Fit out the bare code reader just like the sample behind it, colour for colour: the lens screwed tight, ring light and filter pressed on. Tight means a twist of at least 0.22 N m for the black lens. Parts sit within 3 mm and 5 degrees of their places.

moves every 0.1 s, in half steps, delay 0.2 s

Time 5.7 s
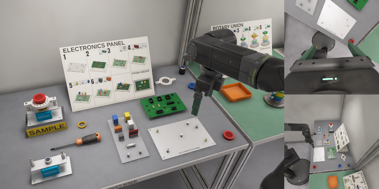C541 R558642403500600500557500582110e586551320

hold
R499500498 B502500496
B507500486
B514499473
R498500501 B521498461
B527497450
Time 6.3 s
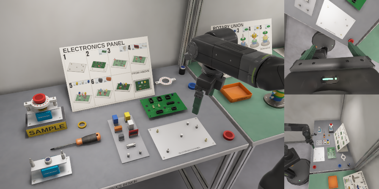C541 R560642405500600500560500580110e586551321

B531497440
B535496433
B537496428
B538496426
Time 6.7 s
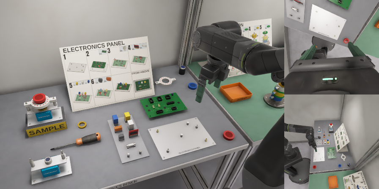C541 R568642419500600500572500570110e580551331

B538496427
B536496431
B533496436
B529497443
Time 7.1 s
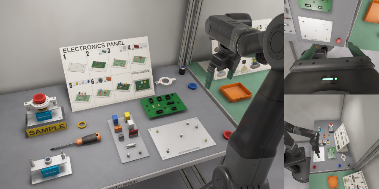C541 R583642436500600500586500552110e575551348

B524498453
B518498466
B512499479
B505500491
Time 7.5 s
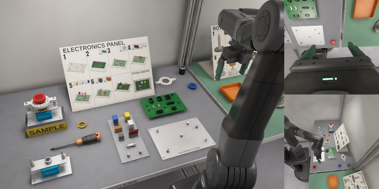C541 R596642446500600500593500537110e574551361

hold
hold
hold
hold
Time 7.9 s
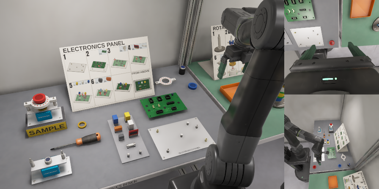C541 R598642447500600500594500535110e574551364

R477506498500500500460
R450512493500498500460
R422520491500494500460
R401528488500490500460
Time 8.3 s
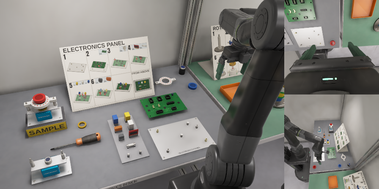C541 R594643447500600500594500535110e574551364

R387532488500486500475
R382532486501484502500
R380534487501482502500
R380534487501482502500
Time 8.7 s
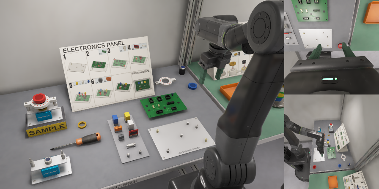C541 R572649445501600500590499543058e572551361

R380534487501482502500
R380536487499482503500
R380536487499484503500
R381536489501484502500
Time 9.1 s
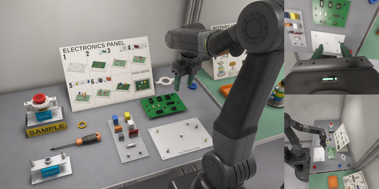C541 R546657442501600500584499555057e568552364

R383536488501482502500
R382536486499482503500
R381538489499482503500
R381538489501482502500
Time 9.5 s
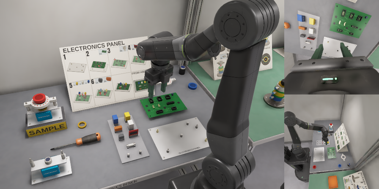C541 R520665439501600500576499565057e558554372

R383538488501482502500
R383538488498482501500
R383540488498482501500
R383542488501482502500
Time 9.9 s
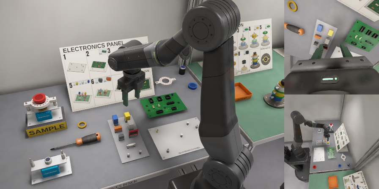C541 R494674437501600500566499575057e542558379

R385542487501484502500
R386544489499484503500
R388546490499486503500
R397546490501490502500
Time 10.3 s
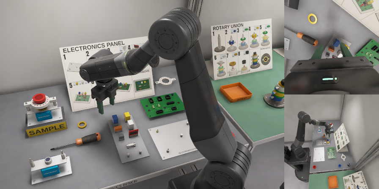C541 R468683434501600500556499583057e524567383

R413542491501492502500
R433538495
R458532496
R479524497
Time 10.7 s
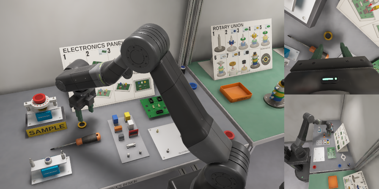C541 R446693432501600500550500587057e507579385

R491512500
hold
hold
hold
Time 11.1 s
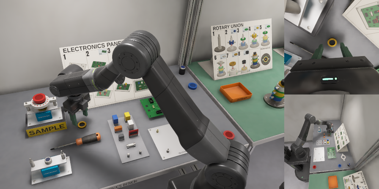C541 R442698432501600500550500587057e502585386

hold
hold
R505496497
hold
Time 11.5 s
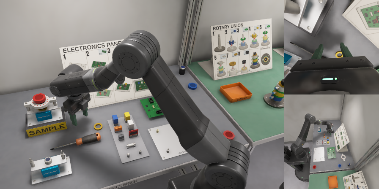C541 R442698432500600500550500587057e502585386

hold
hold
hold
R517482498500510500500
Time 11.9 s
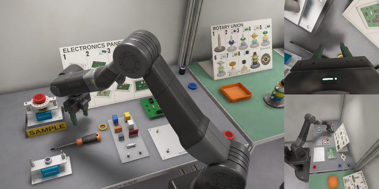C541 R442698432500600500550500587057e502584386

R536468496500522500500
R556470495501536502500
R570486493500548500500
R574506493500552500500
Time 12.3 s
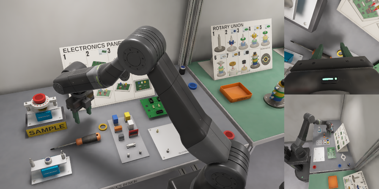C541 R447694431500600500560500580057e505581385

R570526493500552500500
R553544494500548500500
R536554496500542500500
R521548497500528500500
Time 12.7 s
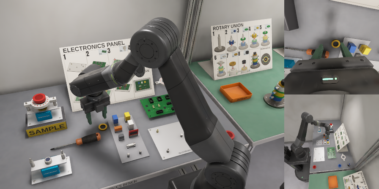C541 R462697430500600500586500551057e513575385

R510534497500514500473
R504516498
hold
hold
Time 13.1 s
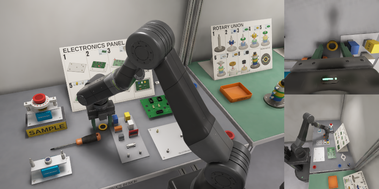C541 R465706429500600500594500535057e510578387

hold
hold
hold
hold
R499480498
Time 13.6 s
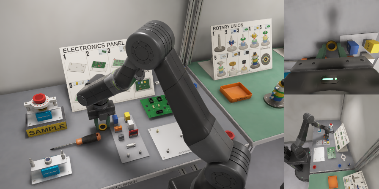C541 R466706430501600500594499535036e510578387

R499456498
R501438497
R498430492
R482432473
R466436452
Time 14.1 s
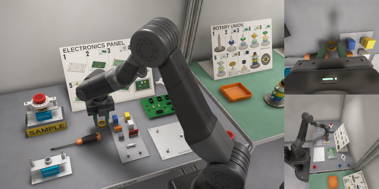C541 R465698429500600500594500535036e514574385

R454444438
R450454429
R448462425
R447466423
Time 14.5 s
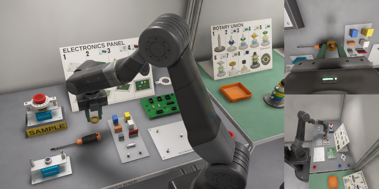C541 R458685420500600500594500535036e518569377

R445470424
R445476422
R444484421
R444490421
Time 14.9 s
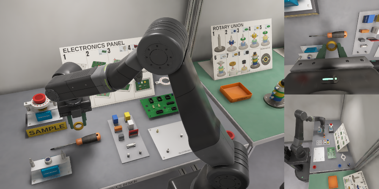C541 R446677403500600501594500535036e516569368

R445502422
R447516428
R460536446
R476546465
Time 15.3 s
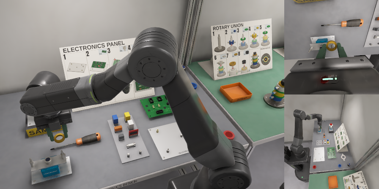C541 R433675386500600500594500535036e510572361

R490542485
R500530496
R503514501
hold
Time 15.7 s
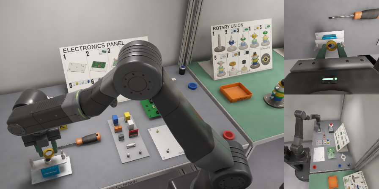C541 R426684377500600500594500535036e503577357

hold
hold
R501500497
R499500494
R497500490
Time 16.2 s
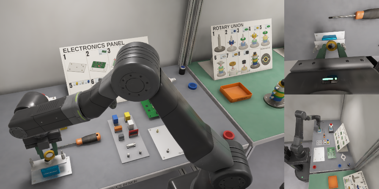C541 R426686378500600500594500535036e502578357

R499500489
R499502489
R499504494
R501506497
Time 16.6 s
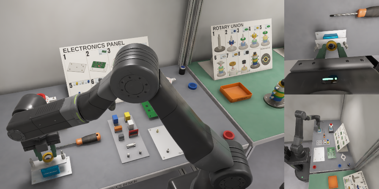C541 R425687375500600500594500535036e501578356

R502508499
R502508499
R502508499
R503508501
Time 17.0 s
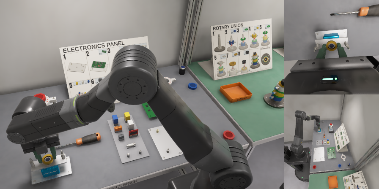C541 R425689375500600500594500535036e500579356

R503510501
R502510499
R502506499
hold
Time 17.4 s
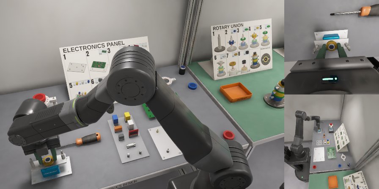C541 R425691375500600500594500535036e499580356

hold
R503500501500500500514
hold
hold
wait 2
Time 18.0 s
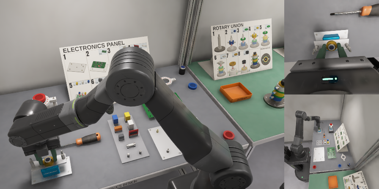C541 R425692375500600500594500535039e499580356

hold
R502484499
R502462499
R507438505
R518418518
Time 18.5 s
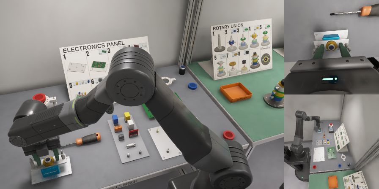C541 R425691375500600500594500535050e499580356

R534414539500498500500
R556428564500496500500
R573446582500496500500
R581462590499494498500
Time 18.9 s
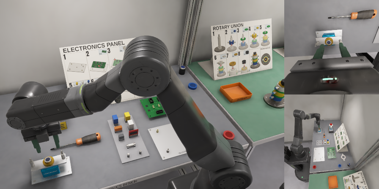C541 R429675379500600500593500536050e508573358

R582474591499494498500
R583484593500494500500
R587488593502494499500
R589492592502494499500
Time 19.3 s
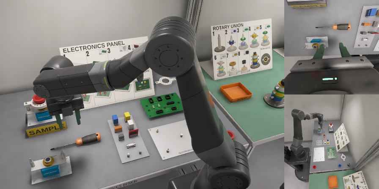C541 R446666398500600499592500539050e521565365

R587496591502492499500
R587500591502492499500
R588502590500494500500
R588504590500494500500
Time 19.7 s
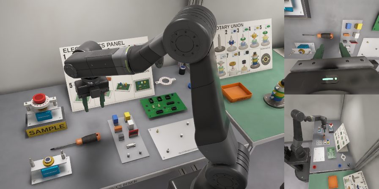C541 R465664419500600500590500544050e531561372

R588506590502494499506
R588508590502494499500
R588510590502494499500
R588512590502494499500
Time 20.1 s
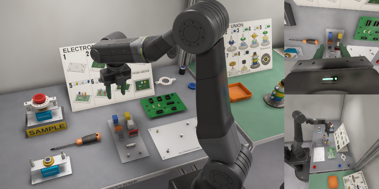C541 R484665439500600499587501548050e538560380

R588512590502494499500
R588514590502494499500
R587516591502492499500
R584518590502492499500
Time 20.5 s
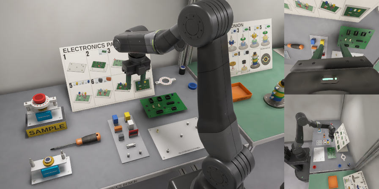C541 R503668459500600500585501553056e542562390

R584518590502494499500
R583518593502494499500
R581518594500494500500
R581520594500494500500
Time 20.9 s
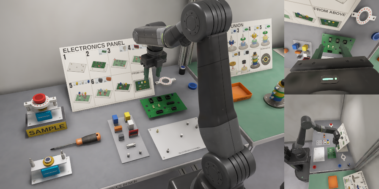C541 R522672479500600500582500557056e546567403

R579522595502494499500
R577524594502494499500
R575526595502494499500
R571526597
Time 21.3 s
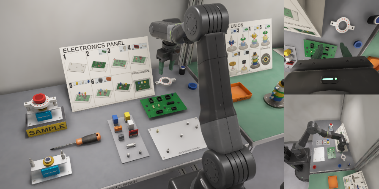C541 R540677501499600499579501561056e551576419

R570528597502498499500
R566530595502496499500
R557530586
R545528569
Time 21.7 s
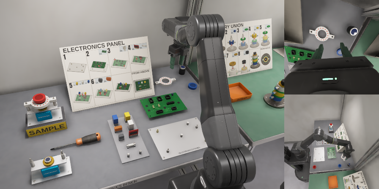C541 R556683522500600499577501564056e557591436

R532526551
R519522531
R510516515
hold
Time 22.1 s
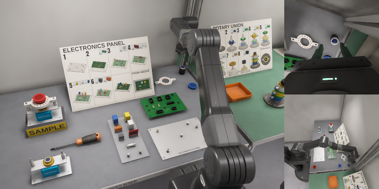C541 R567690539500600499576500565056e562609449

hold
hold
hold
hold
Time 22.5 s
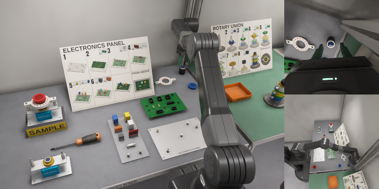C541 R568692541500600500576500565056e562613450

R496498495
hold
hold
R499498498
hold
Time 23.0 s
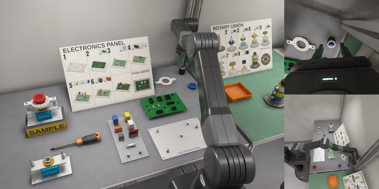C541 R568692541500600500576500565056e562612450

R498500496
R500514496
R501530493
R502540495
R502542495
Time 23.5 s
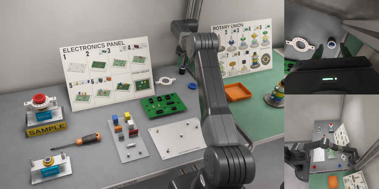C541 R568694540500600500576500565056e562612450

R501534497
R499520498
R499510498
hold
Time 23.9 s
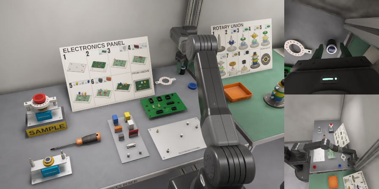C541 R568703540500600500576500565056e562615452

hold
R498498496500500500469
hold
hold
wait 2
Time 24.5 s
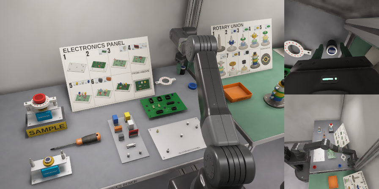C541 R568704540500600500576500565056e562616452

hold
hold
hold
R494476487500496500500
R487454473500492500500
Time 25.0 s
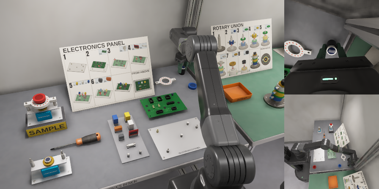C541 R568704540500600500576500565035e562616452

R471438445502482499500
R455436417500468500500
R441440402500456500500
R436450395499450498500
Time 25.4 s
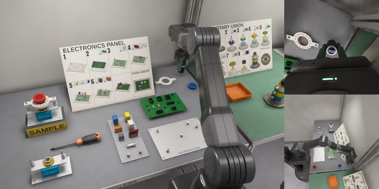C541 R563694531500600500569500572035e560605446

R432456393497442499500
R429460395498436501500
R425464396498434501500
R423468395500432500500
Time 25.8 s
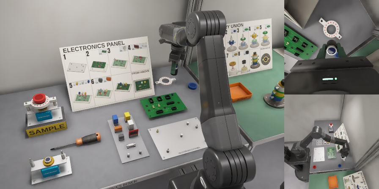C541 R549684509500600500534500594035e554584429

R420470399500432500500
R418472400498432501500
R417474402498430501500
R415476403500428500500
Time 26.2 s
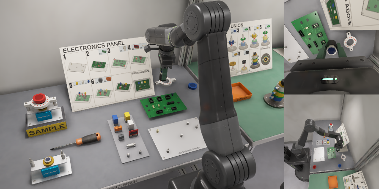C541 R532677486500600501483499599035e549571411

R412478405500428500500
R410478406498430501500
R410480406498428501500
R410482406498428501500
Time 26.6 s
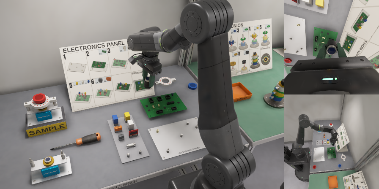C541 R512672465500600501434500575035e544564396

R408484407498428501500
R407486409498428501500
R407488409498428501500
R406490408499426503500
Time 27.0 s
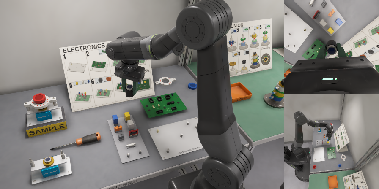C541 R492669445501600500404501528035e540561384

R406490408499426503500
R408492407500428500500
R408496407500428500500
R408500407498428501500
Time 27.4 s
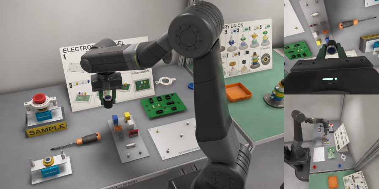C541 R471667425501600500404501473035e534561375

R410502406498428501500
R412504405498430501500
R412508405499440503500
R413514404499450503500
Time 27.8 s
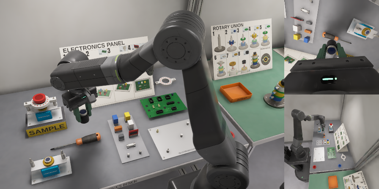C541 R451668404501600501433501426035e524564368

R417524407498458501500
R422534413498466501500
R440546431498480501500
R459552453499492503500
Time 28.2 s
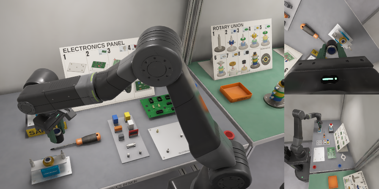C541 R432672383501600500465501407035e513569360

R480548477
R495536494500500500500
R500518500500500500500
hold
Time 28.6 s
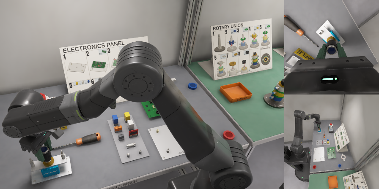C541 R425683374500600500471500404035e503577356

R503498501
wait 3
R503498501
R505498502
hold
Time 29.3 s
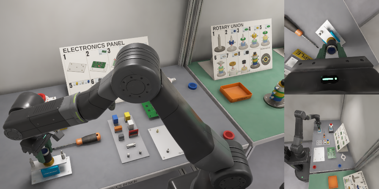C541 R425684374500600500471500404035e502578356

R503498501
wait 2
R503500501
R503504501
R503506501
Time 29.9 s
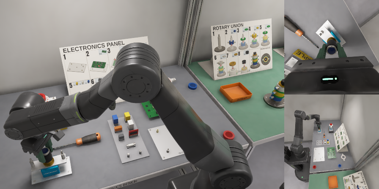C541 R425684375500600500471500404035e502577356

R502508499
R502508499
R502506499500508500500
R503502501500546500500
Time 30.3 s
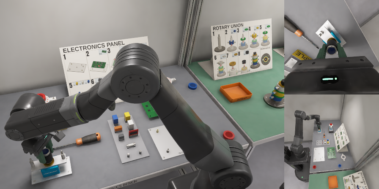C541 R425686375500600500471500404035e501578356

R501502502500588500500
R501502502500606500500
R501502502501608502500
R501502502500610500500
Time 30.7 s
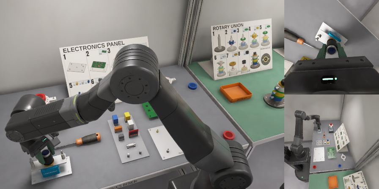C541 R425687374500600500440500420035e501578356

R501502502500610500500
R503502501500610500500
R503502501500610500500
R503502501500610500500
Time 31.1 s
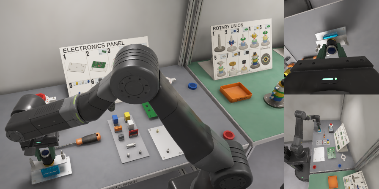C541 R425687374500600500400500490035e501578356

R503502501500610500500
R503502501500610500500
R503502501500610500500
R503502501500610500500
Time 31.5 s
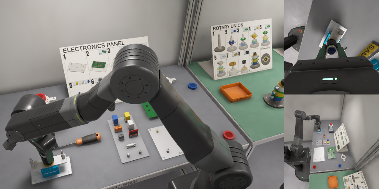C541 R425687374500600500426500567035e501578356

R503502501500610500500
R503502501500610500500
R503502501499610498500
R503502501499610498500
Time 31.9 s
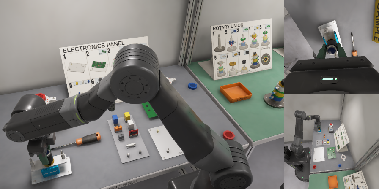C541 R425687375500600500500500600035e501578356

R503502501500610500500
R503502501500610500500
R503502501500610500500
R502502499500610500500
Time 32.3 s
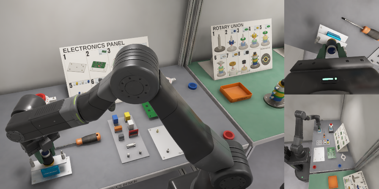C541 R425687375500600500575500567035e501578356

R502502499500610500500
R502502499500610500500
R502502499500610500500
R502502499498610501500
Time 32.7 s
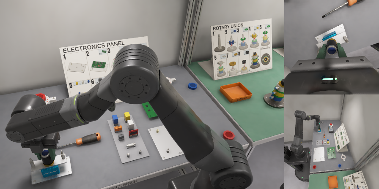C541 R425687375500600500599500489035e501578356

R502502499498602501510
R502502499500564500509
hold
R502502499498504501500
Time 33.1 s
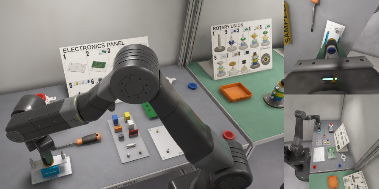C541 R425687375500600500561500420035e501578356

hold
R503498501
R503498501500492500500
R503496501500454500500
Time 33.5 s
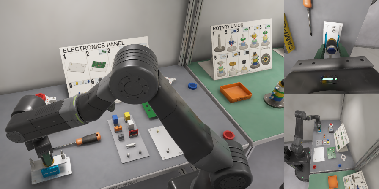C541 R425687375500600500552500415044e501579356

R502496499500412500500
R502496499500394500500
R502498499500392500500
R503498501500390500500
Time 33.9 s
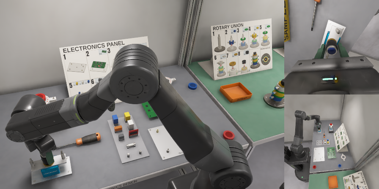C541 R425687375500600500578500438044e501578356

R503498501500390500500
R502498499498392501500
R502498499498392501500
R503498501500390500500
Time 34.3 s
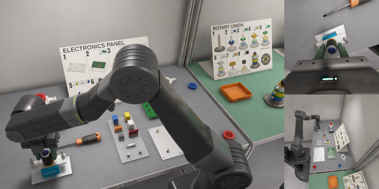C541 R425687375500600500599499516044e501578356

R503500501501390502500
R502500499500390500500
R502498499500392500500
R502498499500392500500
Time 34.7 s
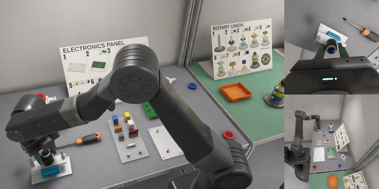C541 R425687375500600500554500584044e501578356

R503498501500390500500
R503498501500390500500
R503500501500392500500
R502498499500392500500
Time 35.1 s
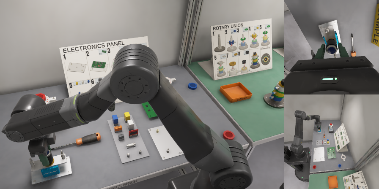C541 R425687375500600500473500596044e501578356

R502498499500390500500
R502498499499390503500
R503500501498392501500
R503498501500392500500
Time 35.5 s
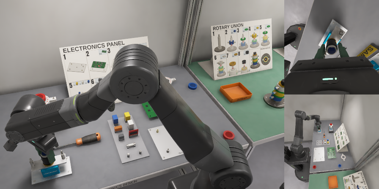C541 R425687375501600500411501545044e501578356

R500498500501390502500
R502498499501390502500
R503498501500400500481
R503498501500438500500
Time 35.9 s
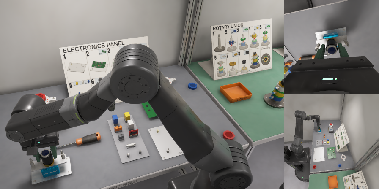C541 R425687375500600500407500464044e501578356

R502500499500478500500
hold
hold
hold
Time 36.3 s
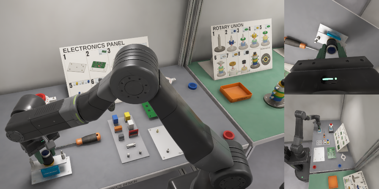C541 R425687375500600500435500424035e501578356

R503500501500548500500
R503500501500594500500
R503500501500608500500
R503500501500608500500
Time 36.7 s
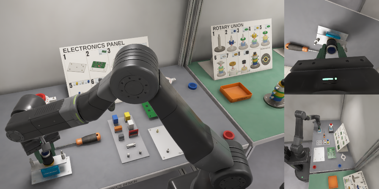C541 R425687375500600500418500443035e501578356

R502500499500608500500
R502500499500610500500
R502500499500610500500
R502500499500610500500
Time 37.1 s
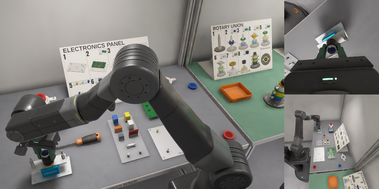C541 R425687375500600500402500522035e501578356

R502500499500610500500
R502500499500608500500
R503500501500608500500
R503500501500610500500
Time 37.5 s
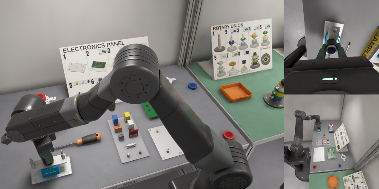C541 R425687375500600500451500587035e501578356

R503500501500610500500
R503500501500608500500
R503500501500608500500
R503500501500610500500
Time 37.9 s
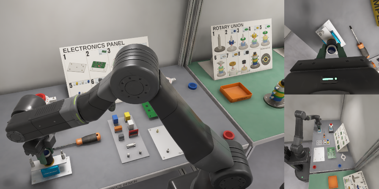C541 R425687375500600500532500595035e501578356

R503500501500610500500
R503500501500610500500
R503500501500610500500
R503500501500608500500
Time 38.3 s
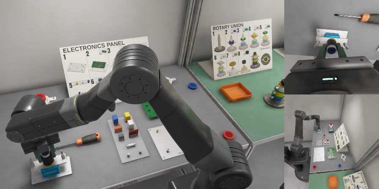C541 R425687374500600500592500540035e501578356

R503500501500608500500
R503500501500610500500
R503500501500610500500
R503500501500602500510
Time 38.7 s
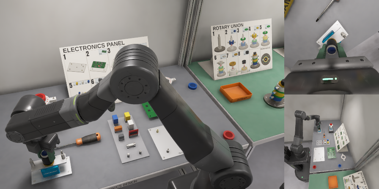C541 R425687374500600500591500459035e501578356

R503500501500562500509
R503500501500522500500
hold
R502498499500492500500
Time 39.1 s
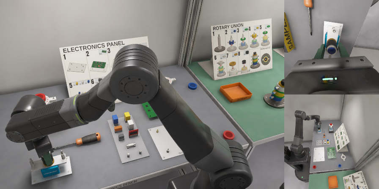C541 R425687375500600500552500415045e501578356

R502498499500452500500
R502498499500412500500
R503498501500394500500
R503498501498390501500
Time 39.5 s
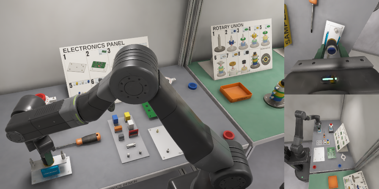C541 R425687375500600500571500430044e501578356

R502498499498390501500
R502498499500392500500
R502498499500392500500
R501500502500390500500
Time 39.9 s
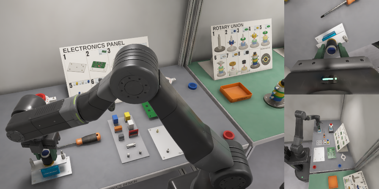C541 R425687375500600500600500506044e501578356

R501500502500390500500
R502498499500392500500
R502498499500392500500
R503498501500390500500
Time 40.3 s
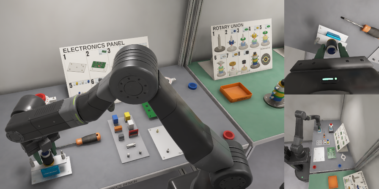C541 R425687375500600500562500578044e501579356

R503498501498390501500
R502498499498392501500
R502498499500392500500
R503500501501390502500
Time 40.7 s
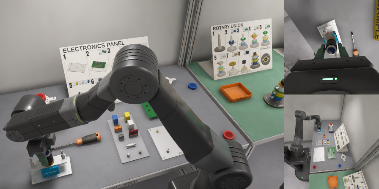C541 R425687375500600499484501599044e501578356

R503500501501390502500
R503498501500392500500
R502498499500392500500
R502498499500392500500
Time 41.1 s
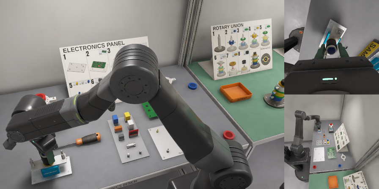C541 R425687375500600500416500554044e501578356

R502498499500390500500
R502498499500390500500
R503498501501392502500
R503498501501398502500
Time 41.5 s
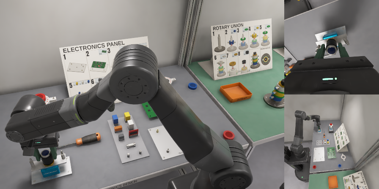C541 R425687375501600500404501474044e501579356

R502498499500436500500
R502500499
hold
R503498501500500500481
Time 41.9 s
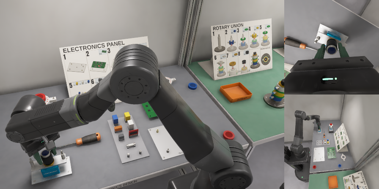C541 R425687375500600500435500424044e501578356

hold
hold
hold
hold
hold
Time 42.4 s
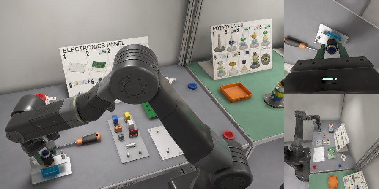C541 R425687375500600500435500424035e501578356

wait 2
R503498501500548500500
R503498501500594500500
R503500501500608500500
R502500499500608500500
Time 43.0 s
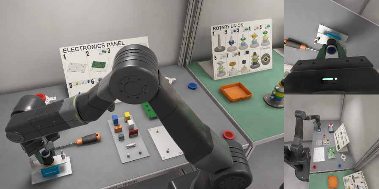C541 R425687375500600500424500435034e501578356

R502500499500608500500
R502500499500610500500
R503500501500610500500
R503500501500610500500
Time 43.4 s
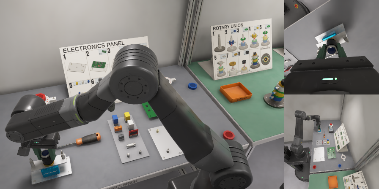C541 R425687375500600500401500511034e501579356

R503500501500610500500
R503500501500608500500
R502500499500608500500
R503500501500610500500
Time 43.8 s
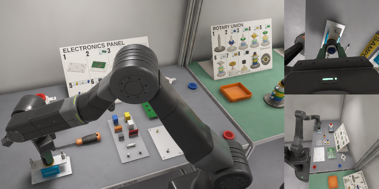C541 R425687375500600500442500582034e501578356

R503500501500610500500
R503500501500608500500
R503500501500608500500
R503500501500610500500
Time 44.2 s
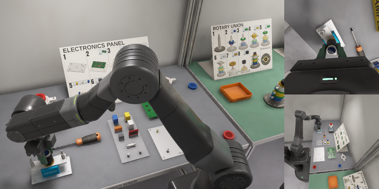C541 R425687375500600500522500598034e501578356

R503500501500610500500
R503500501499610498500
R503500501499610498500
R503500501500608500500
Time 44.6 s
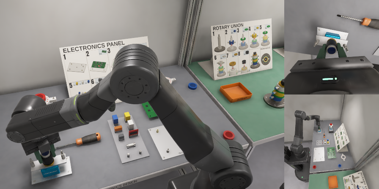C541 R425687375500600500587500549034e501578356

R503500501500608500500
R503500501500610500500
R503500501500610500500
R503500501500602500510
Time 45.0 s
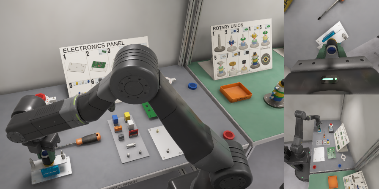C541 R425687374500600500595500469034e501578356

R503500501500562500500
R503500501500522500500
hold
R502498499500492500500
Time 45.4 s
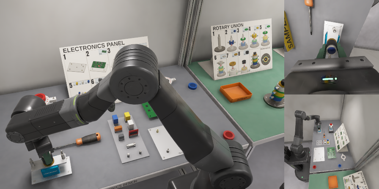C541 R425687375500600500553500415040e501578356

R502498499500452500500
R502498499500412500500
R502498499500394500500
R503498501500390500500
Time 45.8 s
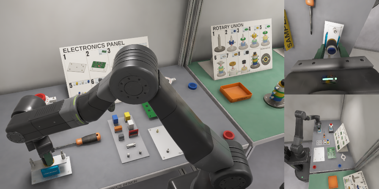C541 R425687375500600500564500424044e501579356

R503498501498390501500
R502498499498392501500
R500498500500392500500
R500498500500390500500
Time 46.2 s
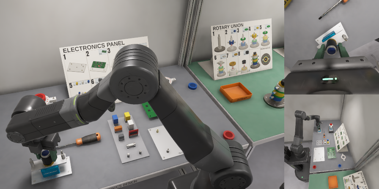C541 R425687375500600500600500496044e501578356

R503500501500390500500
R504498500500392500500
R503498501500392500500
R502498499500390500500
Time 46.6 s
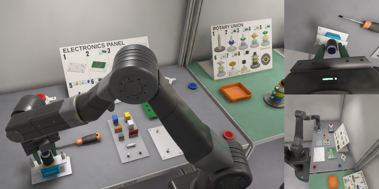C541 R425687375500600500570500571044e501579356

R502500499500390500500
R502498499500392500500
R503498501501392502500
R503498501501390502500
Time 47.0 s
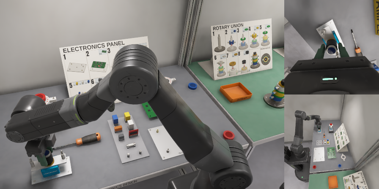C541 R425687375500600500494500600044e501579356

R502498499500390500500
R502498499500392500500
R503500501500392500500
R503498501500390500500
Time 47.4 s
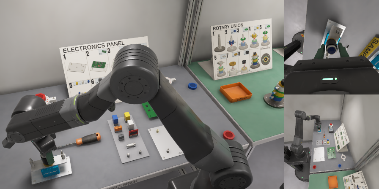C541 R425687375500600500422500563044e501578356

R502498499500390500500
R502498499500392500500
R502500499500392500500
R503500501500398500500
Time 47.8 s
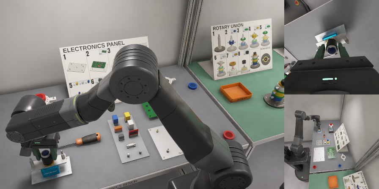C541 R425687375500600500401500484044e501579356

R503498501498436501500
hold
hold
R502498499500500500480
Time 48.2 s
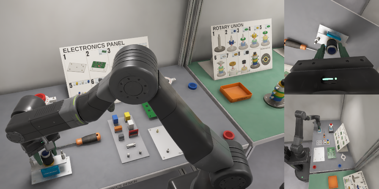C541 R425687375500600500434500425044e501579356

hold
hold
hold
hold
hold
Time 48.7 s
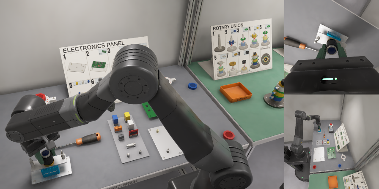C541 R425687375500600499435500424035e501579356

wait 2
R503500501501546502500
R503500501502594499500
R503500501502608499500
R503500501502608499500
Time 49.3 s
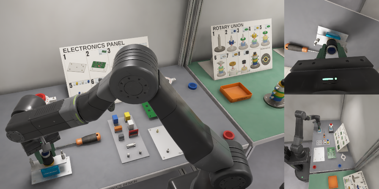C541 R425687375500600499418500442034e501578356

R503500501502610499500
R503500501502610499500
R503500501502608499500
R503500501502608499500
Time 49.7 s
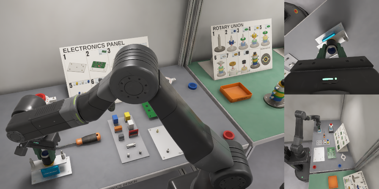C541 R425687374500600500402500522034e501578356

R503500501500610500500
R503500501499610498500
R503500501499610498500
R503500501499610498500
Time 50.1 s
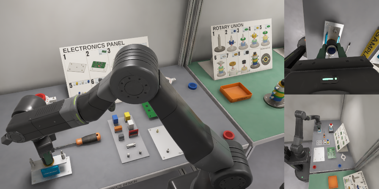C541 R425687375499600500451500587034e501578356

R503500501499608498500
R503500501499608498500
R503500501499610498500
R503500501499610498500
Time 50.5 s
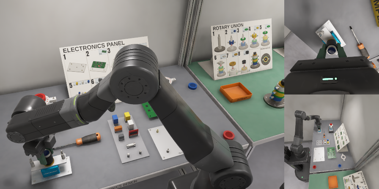C541 R425687375500600500531500595034e501578356

R503500501499610498500
R503500501500610500500
R503500501500608500500
R503500501498608501500
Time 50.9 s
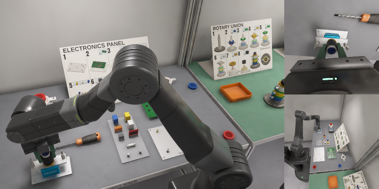C541 R425687375500600501592500540034e501579356

R503500501498610501500
R502500499500610500500
R502500499500610500500
R502500499500602500510
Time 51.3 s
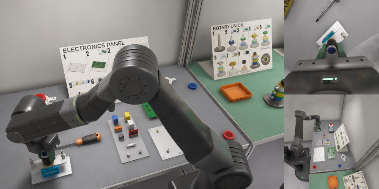C541 R425687375500600500591500458034e501579356

R503500501500562500500
R503500501500520500500
hold
hold
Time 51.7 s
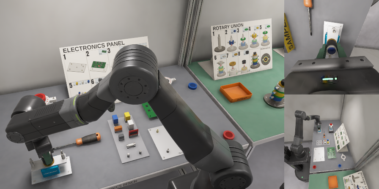C541 R425687375500600500552500415034e501579356

hold
R502498499500492500500
R502498499500454500500
R502498499498414501500
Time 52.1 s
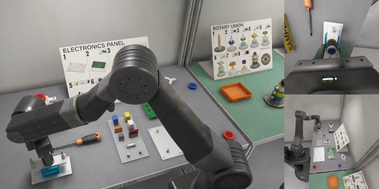C541 R425688375500600500553500415044e501579356

R502498499498394501500
R501498502500390500500
R503498501500390500500
R502500499500392500500
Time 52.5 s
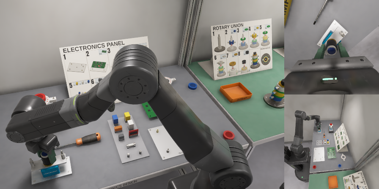C541 R425688375500600500594500465044e501579356

R502498499500392500500
R502498499500390500500
R503498501498390501500
R503500501498392501500
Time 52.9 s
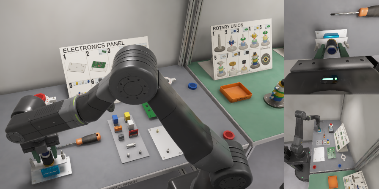C541 R425688375501600500589499546044e501579356

R503498501500392500500
R502498499500390500500
R502498499500390500500
R503500501501392502500
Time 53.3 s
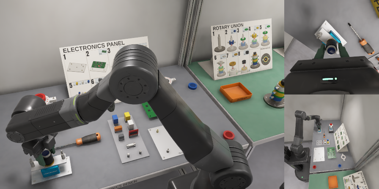C541 R425688375500600500525500597044e501579356

R503498501501392502500
R502498499500390500500
R502498499500390500500
R502500499500392500500
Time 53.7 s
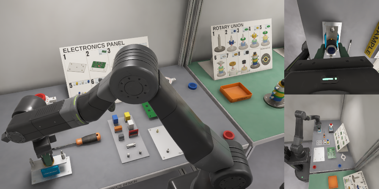C541 R425688375500600500445500584044e501578356

R503498501500392500500
R503498501500390500500
R502498499500390500500
R502498499500392500500
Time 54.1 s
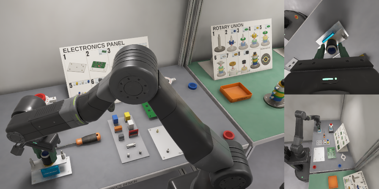C541 R425688375500600500401500515044e501579356

R502498499500392500500
R503498501498398501500
R503500501498438501500
R501500502501480502500
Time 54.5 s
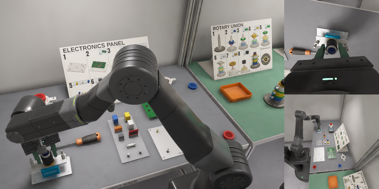C541 R425688375501600500422501438044e501579356

hold
R502498499500500500480
hold
hold
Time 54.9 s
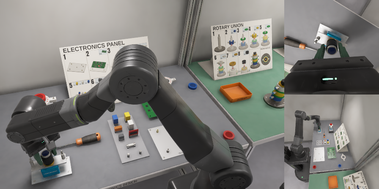C541 R425688375500600500435500424044e501579356

hold
hold
hold
R503498501500542500500
R503498501500586500500
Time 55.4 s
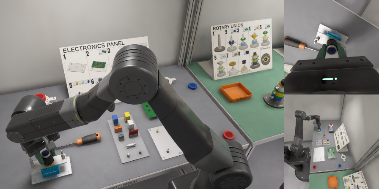C541 R425688375500600500435500424035e501579356

R503498501500600500500
R503498501500600500500
R502498499500602500500
R502498499499602498500
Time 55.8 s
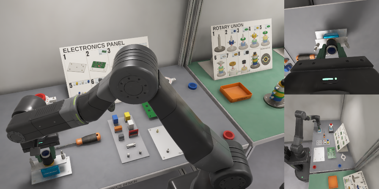C541 R425688375500600500403500475035e501579356

R502498499499600498500
R502498499499600498500
R502498499499602498500
R502498499499602498500
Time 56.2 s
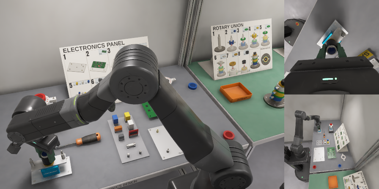C541 R425688375500600500413500550035e501579356

R503498501500602500500
R503498501500600500500
R503498501500600500500
R503500501500602500500
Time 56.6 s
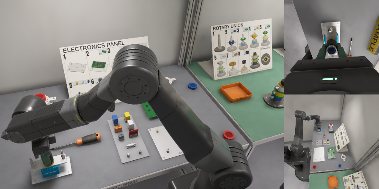C541 R425688375500600500474500596035e501579356

R503500501500602500500
R503500501500600500500
R503500501500600500500
R503500501500602500500
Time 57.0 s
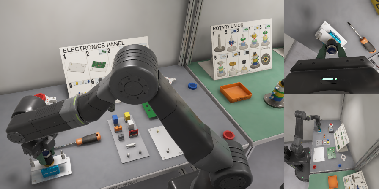C541 R425688375500600500549500587035e501579356

R503500501500602500500
R503500501500600500500
R503500501500600500500
R503500501500600500500
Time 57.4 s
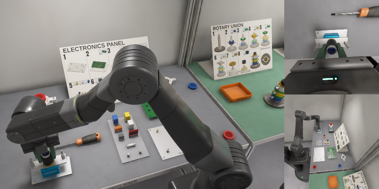C541 R425688374500600500596500528035e501579356

R503500501500598500500
R503500501500592500500
R503500501500580500500
R503500501500568500500
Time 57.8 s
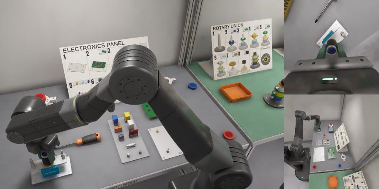C541 R425688374500600500589500455035e501579356

R503500501500558500500
R503500501500546500500
R503500501500528500500
hold
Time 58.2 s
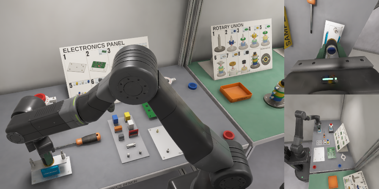C541 R425688375500600500559500419035e501579356

hold
R503500501500504500513
hold
hold
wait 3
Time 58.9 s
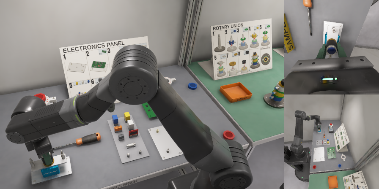C541 R425688375500600500553500415035e501579356

R502494499
R502474499
R504450503
R512432512500496500500
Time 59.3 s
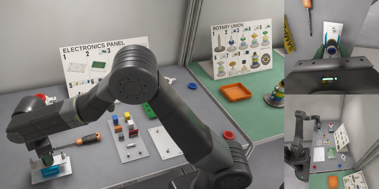C541 R425688375500600500552500414048e501579356

R525426528500490500500
R547434555500474500500
R568448576500458500500
R580464588500446500500
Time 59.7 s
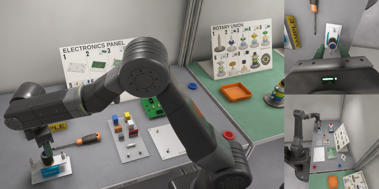C541 R428675378500600500555500416048e507573357

R586474590500440500500
R589484588500436500500
R591490587500434500500
R594494583502432499500
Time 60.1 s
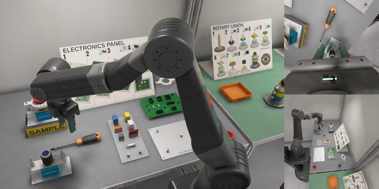C541 R444666396499600500582500443048e521565364

R596496583502432499500
R597500580501432497500
R598504579501430497540
R598506579502430499540
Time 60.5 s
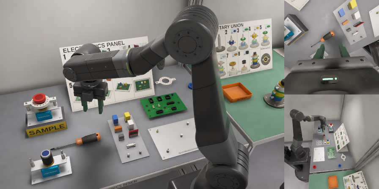C541 R464665415499600500600501491048e532560370

R598510579500432500540
R598512579500432500540
R597514582502430499523
R594516583502432499500
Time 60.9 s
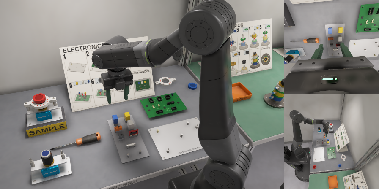C541 R486666432500600499591501542069e540558376

R590520585502434499500
R586522590502434499500
R581522594502436499500
R577526598502438499500
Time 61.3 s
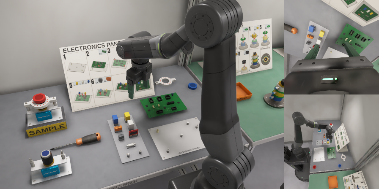C541 R507670450500600499557501582090e545559384

R571528601502440499500
R566530604502442499500
R560532604502446499500
R552534608502454499500
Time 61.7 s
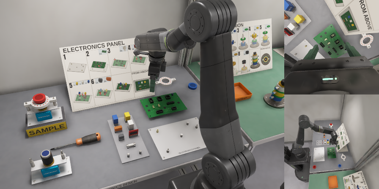C541 R524676472500600499513501599092e547565399

R547538611502462499500
R541544607502470499500
R534546601502476499500
R525548583503484501500
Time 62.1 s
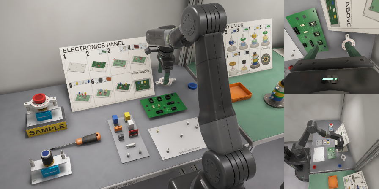C541 R536683495500600499477501597092e548576418

R516548561503492501500
R509538536
R503528516
R500516504
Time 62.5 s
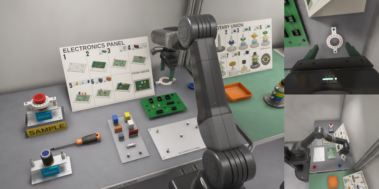C541 R542694514500600500465500594092e549590433

R500506500500500500500
hold
hold
R499498498
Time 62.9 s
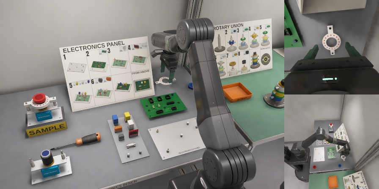C541 R542698516500600500465500594092e549593436

hold
R498498496
R497498495
hold
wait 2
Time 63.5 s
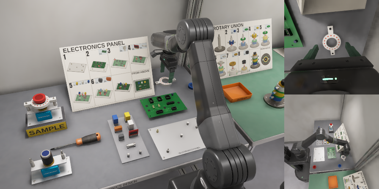C541 R542698516500600500465500594092e549593436

R500512500
R500526500
R500532500
R502530499
R501524497
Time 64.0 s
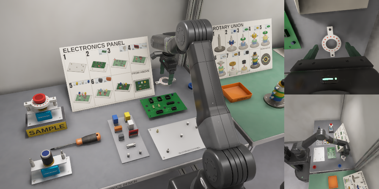C541 R542702516500600500465500594092e549595437

R501514497
R499506498
hold
hold
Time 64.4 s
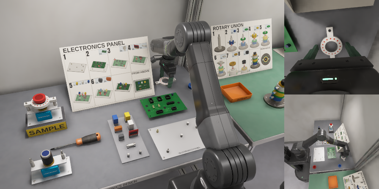C541 R542707516500600500465500594092e548597439

R501498497502500499467
hold
hold
hold
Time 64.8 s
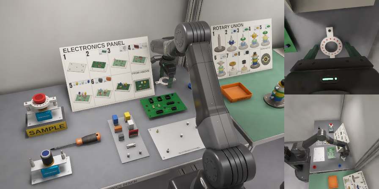C541 R542707516500600500465500594092e548597439

hold
hold
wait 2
R501476497
R500450496
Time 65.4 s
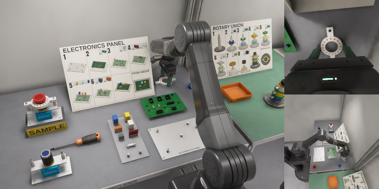C541 R542707516500600501465500594071e548597439

R499426489
R500418478
R496418446
R488424415
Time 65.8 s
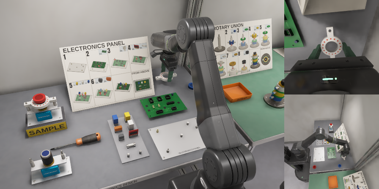C541 R542695515500600501465499594071e549592435

R476434396
R468446389
R457456388
R449462389
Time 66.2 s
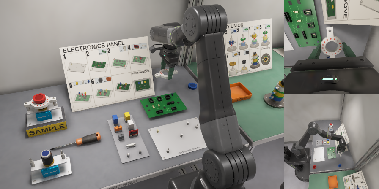C541 R538680496500600501465499594071e550576419

R439466392
R431470395
R425476401
R418480404
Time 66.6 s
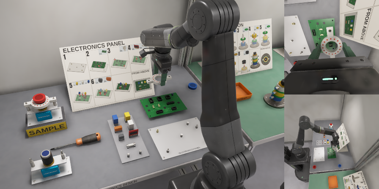C541 R526672472500600501465499594071e549564399

R412484410
R408486411498500501500
R405488415
R403492418
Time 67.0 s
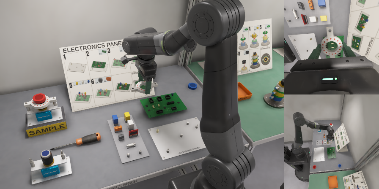C541 R508668452501600501465499594071e546559385

R401496419498502501500
R401498419
R401498419
R400500417
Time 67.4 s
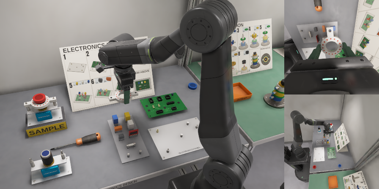C541 R486666434501600500466500594071e541559377

R403504416
R405508415
R405508415
R408510411
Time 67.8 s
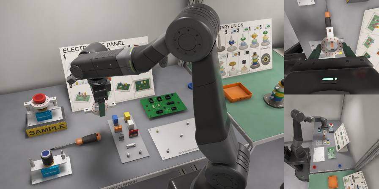C541 R465667416501600500466500594071e532561372

R412514410
R413516409
R418518409
R424522412
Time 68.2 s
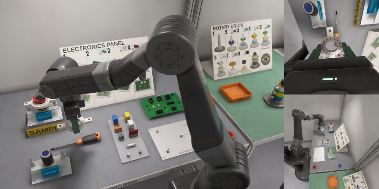C541 R444669397501600500466500594071e520565365

R436524424
R451524439
R469522459
R482520477
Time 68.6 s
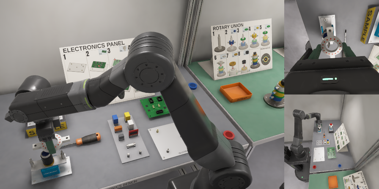C541 R429674379501600500466500594071e509572358

R493512490
hold
hold
hold
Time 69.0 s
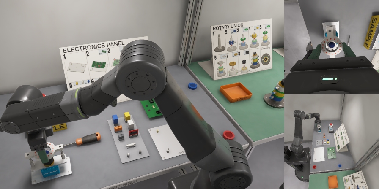C541 R425678374500600500466500594071e504575356

hold
R503498501
R505498502
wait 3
R501504502
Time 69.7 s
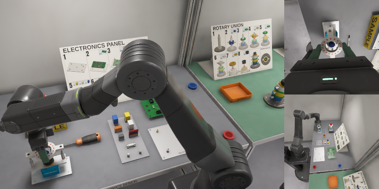C541 R425678375500600500466500594071e505575356

R501508502
R500510500
R502512499
R503514501
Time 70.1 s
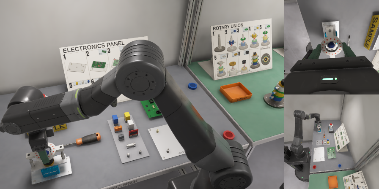C541 R425680375500600500466500594071e504576356

R503512501
R502512499
R503514501
R503514501
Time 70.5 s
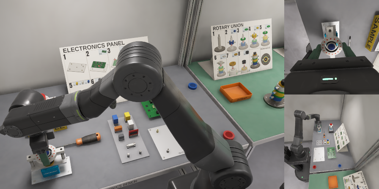C541 R425683375500600500466500594071e503577356

R503512501
R503514501
R503514501
R503520501
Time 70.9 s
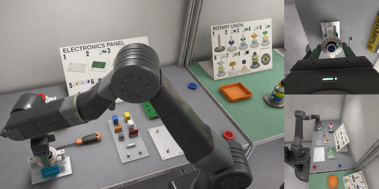C541 R425685375500600500466500594071e502578356

R503526501
hold
hold
R503514501
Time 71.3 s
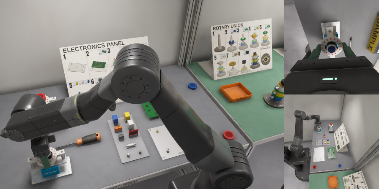C541 R425686375500600500466500594071e501578356

R503504501
R503498501
R504492503
hold
hold
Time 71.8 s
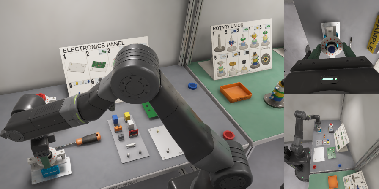C541 R425686375500600500466500594071e501578356

R503498501500500500500
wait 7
R503498501500500500515
hold
hold
hold
hold
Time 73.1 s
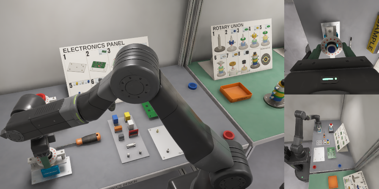C541 R425686375500600500466500594071e501578356

hold
R503494501
R511474504
R528452511
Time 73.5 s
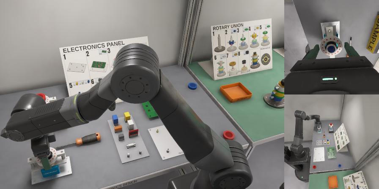C541 R425686375500600500466500594086e501578356

R559446525
R587452538
R605466547
R612478552
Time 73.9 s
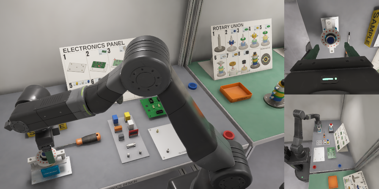C541 R432678378500600500466500594086e509572357

R612486552
R614492551
R616498551
R617500550
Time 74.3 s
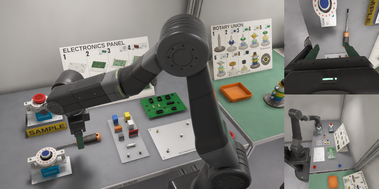C541 R455672389499600500466500594086e527562361

R618502547
R619506544
R620508542
R619508540501502497482
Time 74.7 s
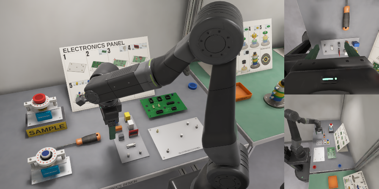C541 R481673399499600500466500594086e543556363

R620510537
R620514533
R621514530
R623514529
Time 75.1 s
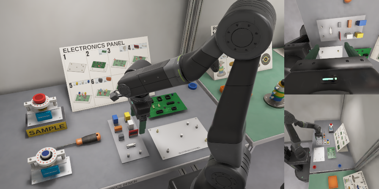C541 R507675408500600500466500594086e557553362

R624516526
R622518523
R621520521502500499500
R623520520
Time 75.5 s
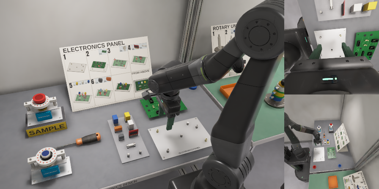C541 R534678414500600500466500594068e566551360

R622522518
R623524516
R622526514
R622528514
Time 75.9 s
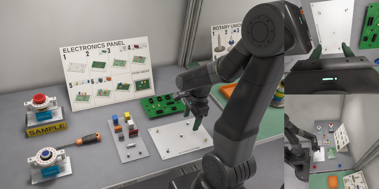C541 R561683418499600500466500594068e569551362

R620530513
R613532512
R596532509
R573530509
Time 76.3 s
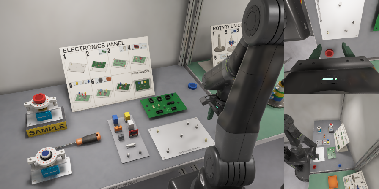C541 R588689420499600500466500594068e573553373

R548526508
R528522507
R511512504
hold
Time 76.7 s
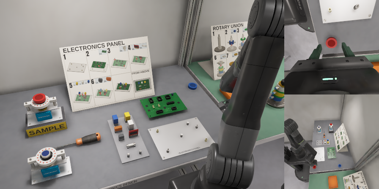C541 R604696422499600500466500594068e580556385

hold
hold
hold
hold
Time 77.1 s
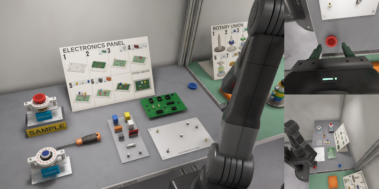C541 R606697423500600500466500594068e581557387

R496500497
hold
hold
R500502500
R498514501
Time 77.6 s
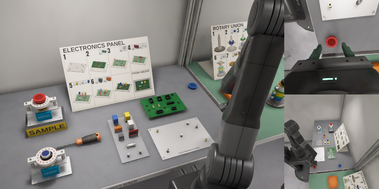C541 R605697422500600500466500594068e581557387

R497528499
R499534498
R500534500
R500526500
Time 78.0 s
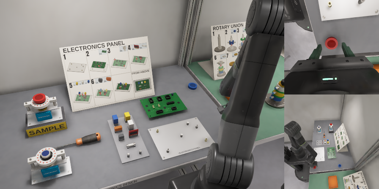C541 R605702422500600500466500594068e581558391

R499518498
hold
hold
hold
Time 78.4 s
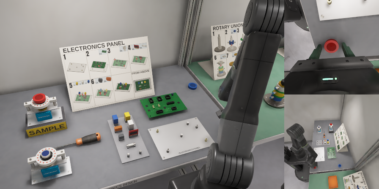C541 R605707422500600500466500594068e583561398

R497500499500500500467
hold
hold
hold
hold
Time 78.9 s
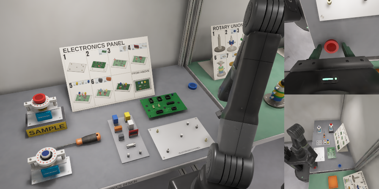C541 R605707422500600500466500594068e583562399

hold
hold
hold
hold
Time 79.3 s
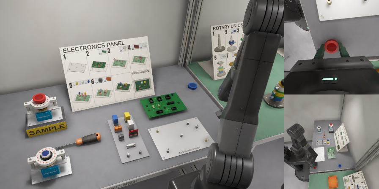C541 R605707422500600500466500594046e583562399

hold
R492478497
R478454495
R446442490
R417438489
R395444489
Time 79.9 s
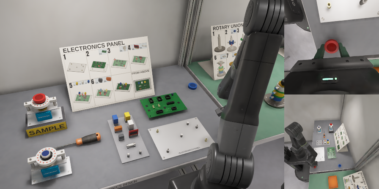C541 R603702422500600500466500594046e581559393

R386452489
R381460489
R378466488
R376472487
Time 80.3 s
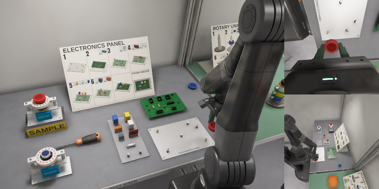C541 R582690420501600501466500594046e571553372

R376474487
R375476485
R376478482
R376480478
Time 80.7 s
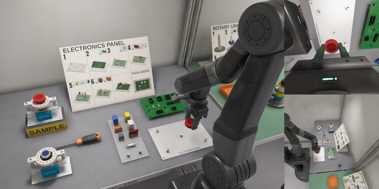C541 R555683417501600501466500594046e568551362

R375482476
R374484474
R376484474
R378486468
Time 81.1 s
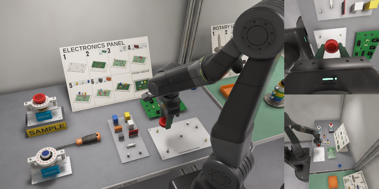C541 R528679413501600501466500594046e563552361

R379488465
R378490464
R379492461
R380492458
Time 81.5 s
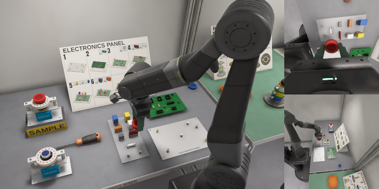C541 R501675406501600501466499594046e553553363

R381494456
R382496453
R383498450
R384500449
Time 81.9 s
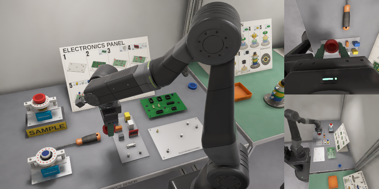C541 R474674397501600501466500594046e538557363

R386502449
R391504449
R396508450
R411512459
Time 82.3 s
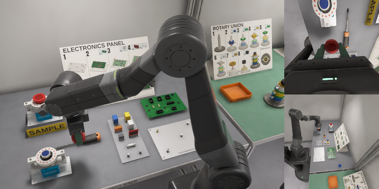C541 R449673385501600501466500594046e522564360

R429514468
R452516479
R472518489
R489510496
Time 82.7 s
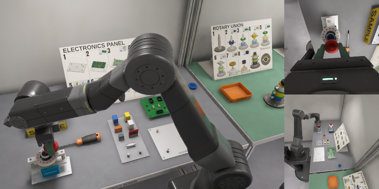C541 R429676376501600501466500594046e508573356

hold
hold
hold
hold
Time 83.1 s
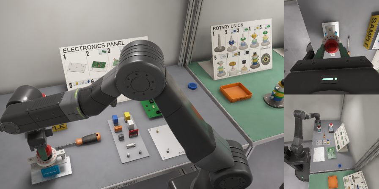C541 R425678375500600500466500594046e504576356

R504500500
hold
R504498500
hold
R503498501
hold
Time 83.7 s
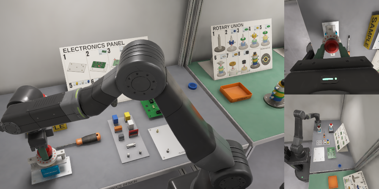C541 R425678375500600500466500594046e504575356

hold
R502502499
R502506499
R503512501
R503514501
R503514501
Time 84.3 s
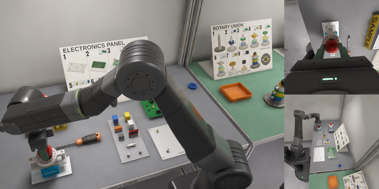C541 R425679375500600500466500594046e504576356

R503514501
R503522501
R503526501
hold
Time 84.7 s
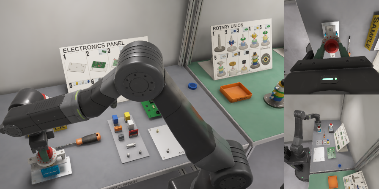C541 R425681375500600500466500594046e503576356

R503516501
R503508501
R503500501
R503494501
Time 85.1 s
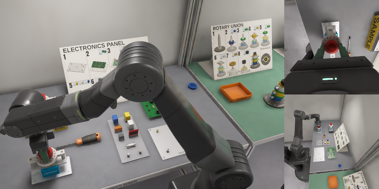C541 R425682375500600500466500594045e503577356

R503490501
hold
hold
R503498501500500500500
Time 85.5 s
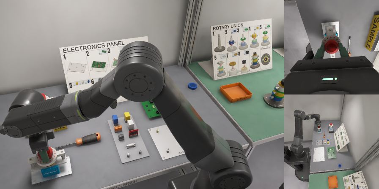C541 R425682375500600500466500594045e503576356

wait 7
R503498501500500500516
hold
hold
hold
hold
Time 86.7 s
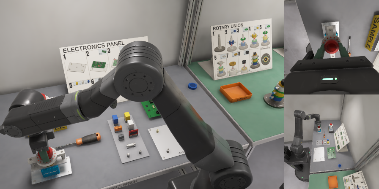C541 R425682375500600500466500594046e503576356

hold
R502494499
R504472498
R510448497
R522430496
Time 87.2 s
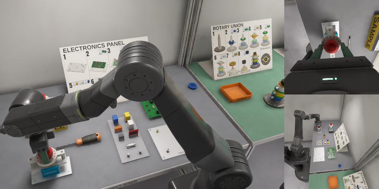C541 R425681375500600500466500594061e503576356

R532424493
R540432492
R540448492
R532464493
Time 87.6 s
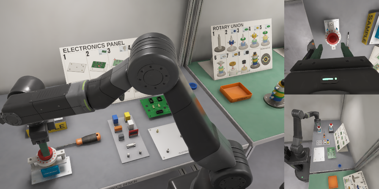C541 R429667374499600500466500594061e512570355

R520478495
R510490497
hold
hold
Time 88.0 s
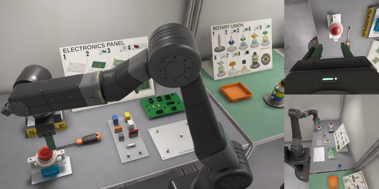C541 R436659372499600500466500594061e520565354

hold
hold
hold
hold
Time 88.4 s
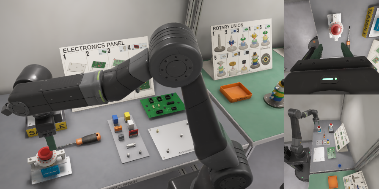C541 R436659372500600500466500594061e520565354

hold
hold
hold
hold
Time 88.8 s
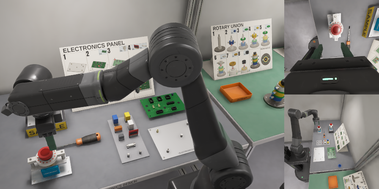C541 R436659372500600500466500594061e520565354

done
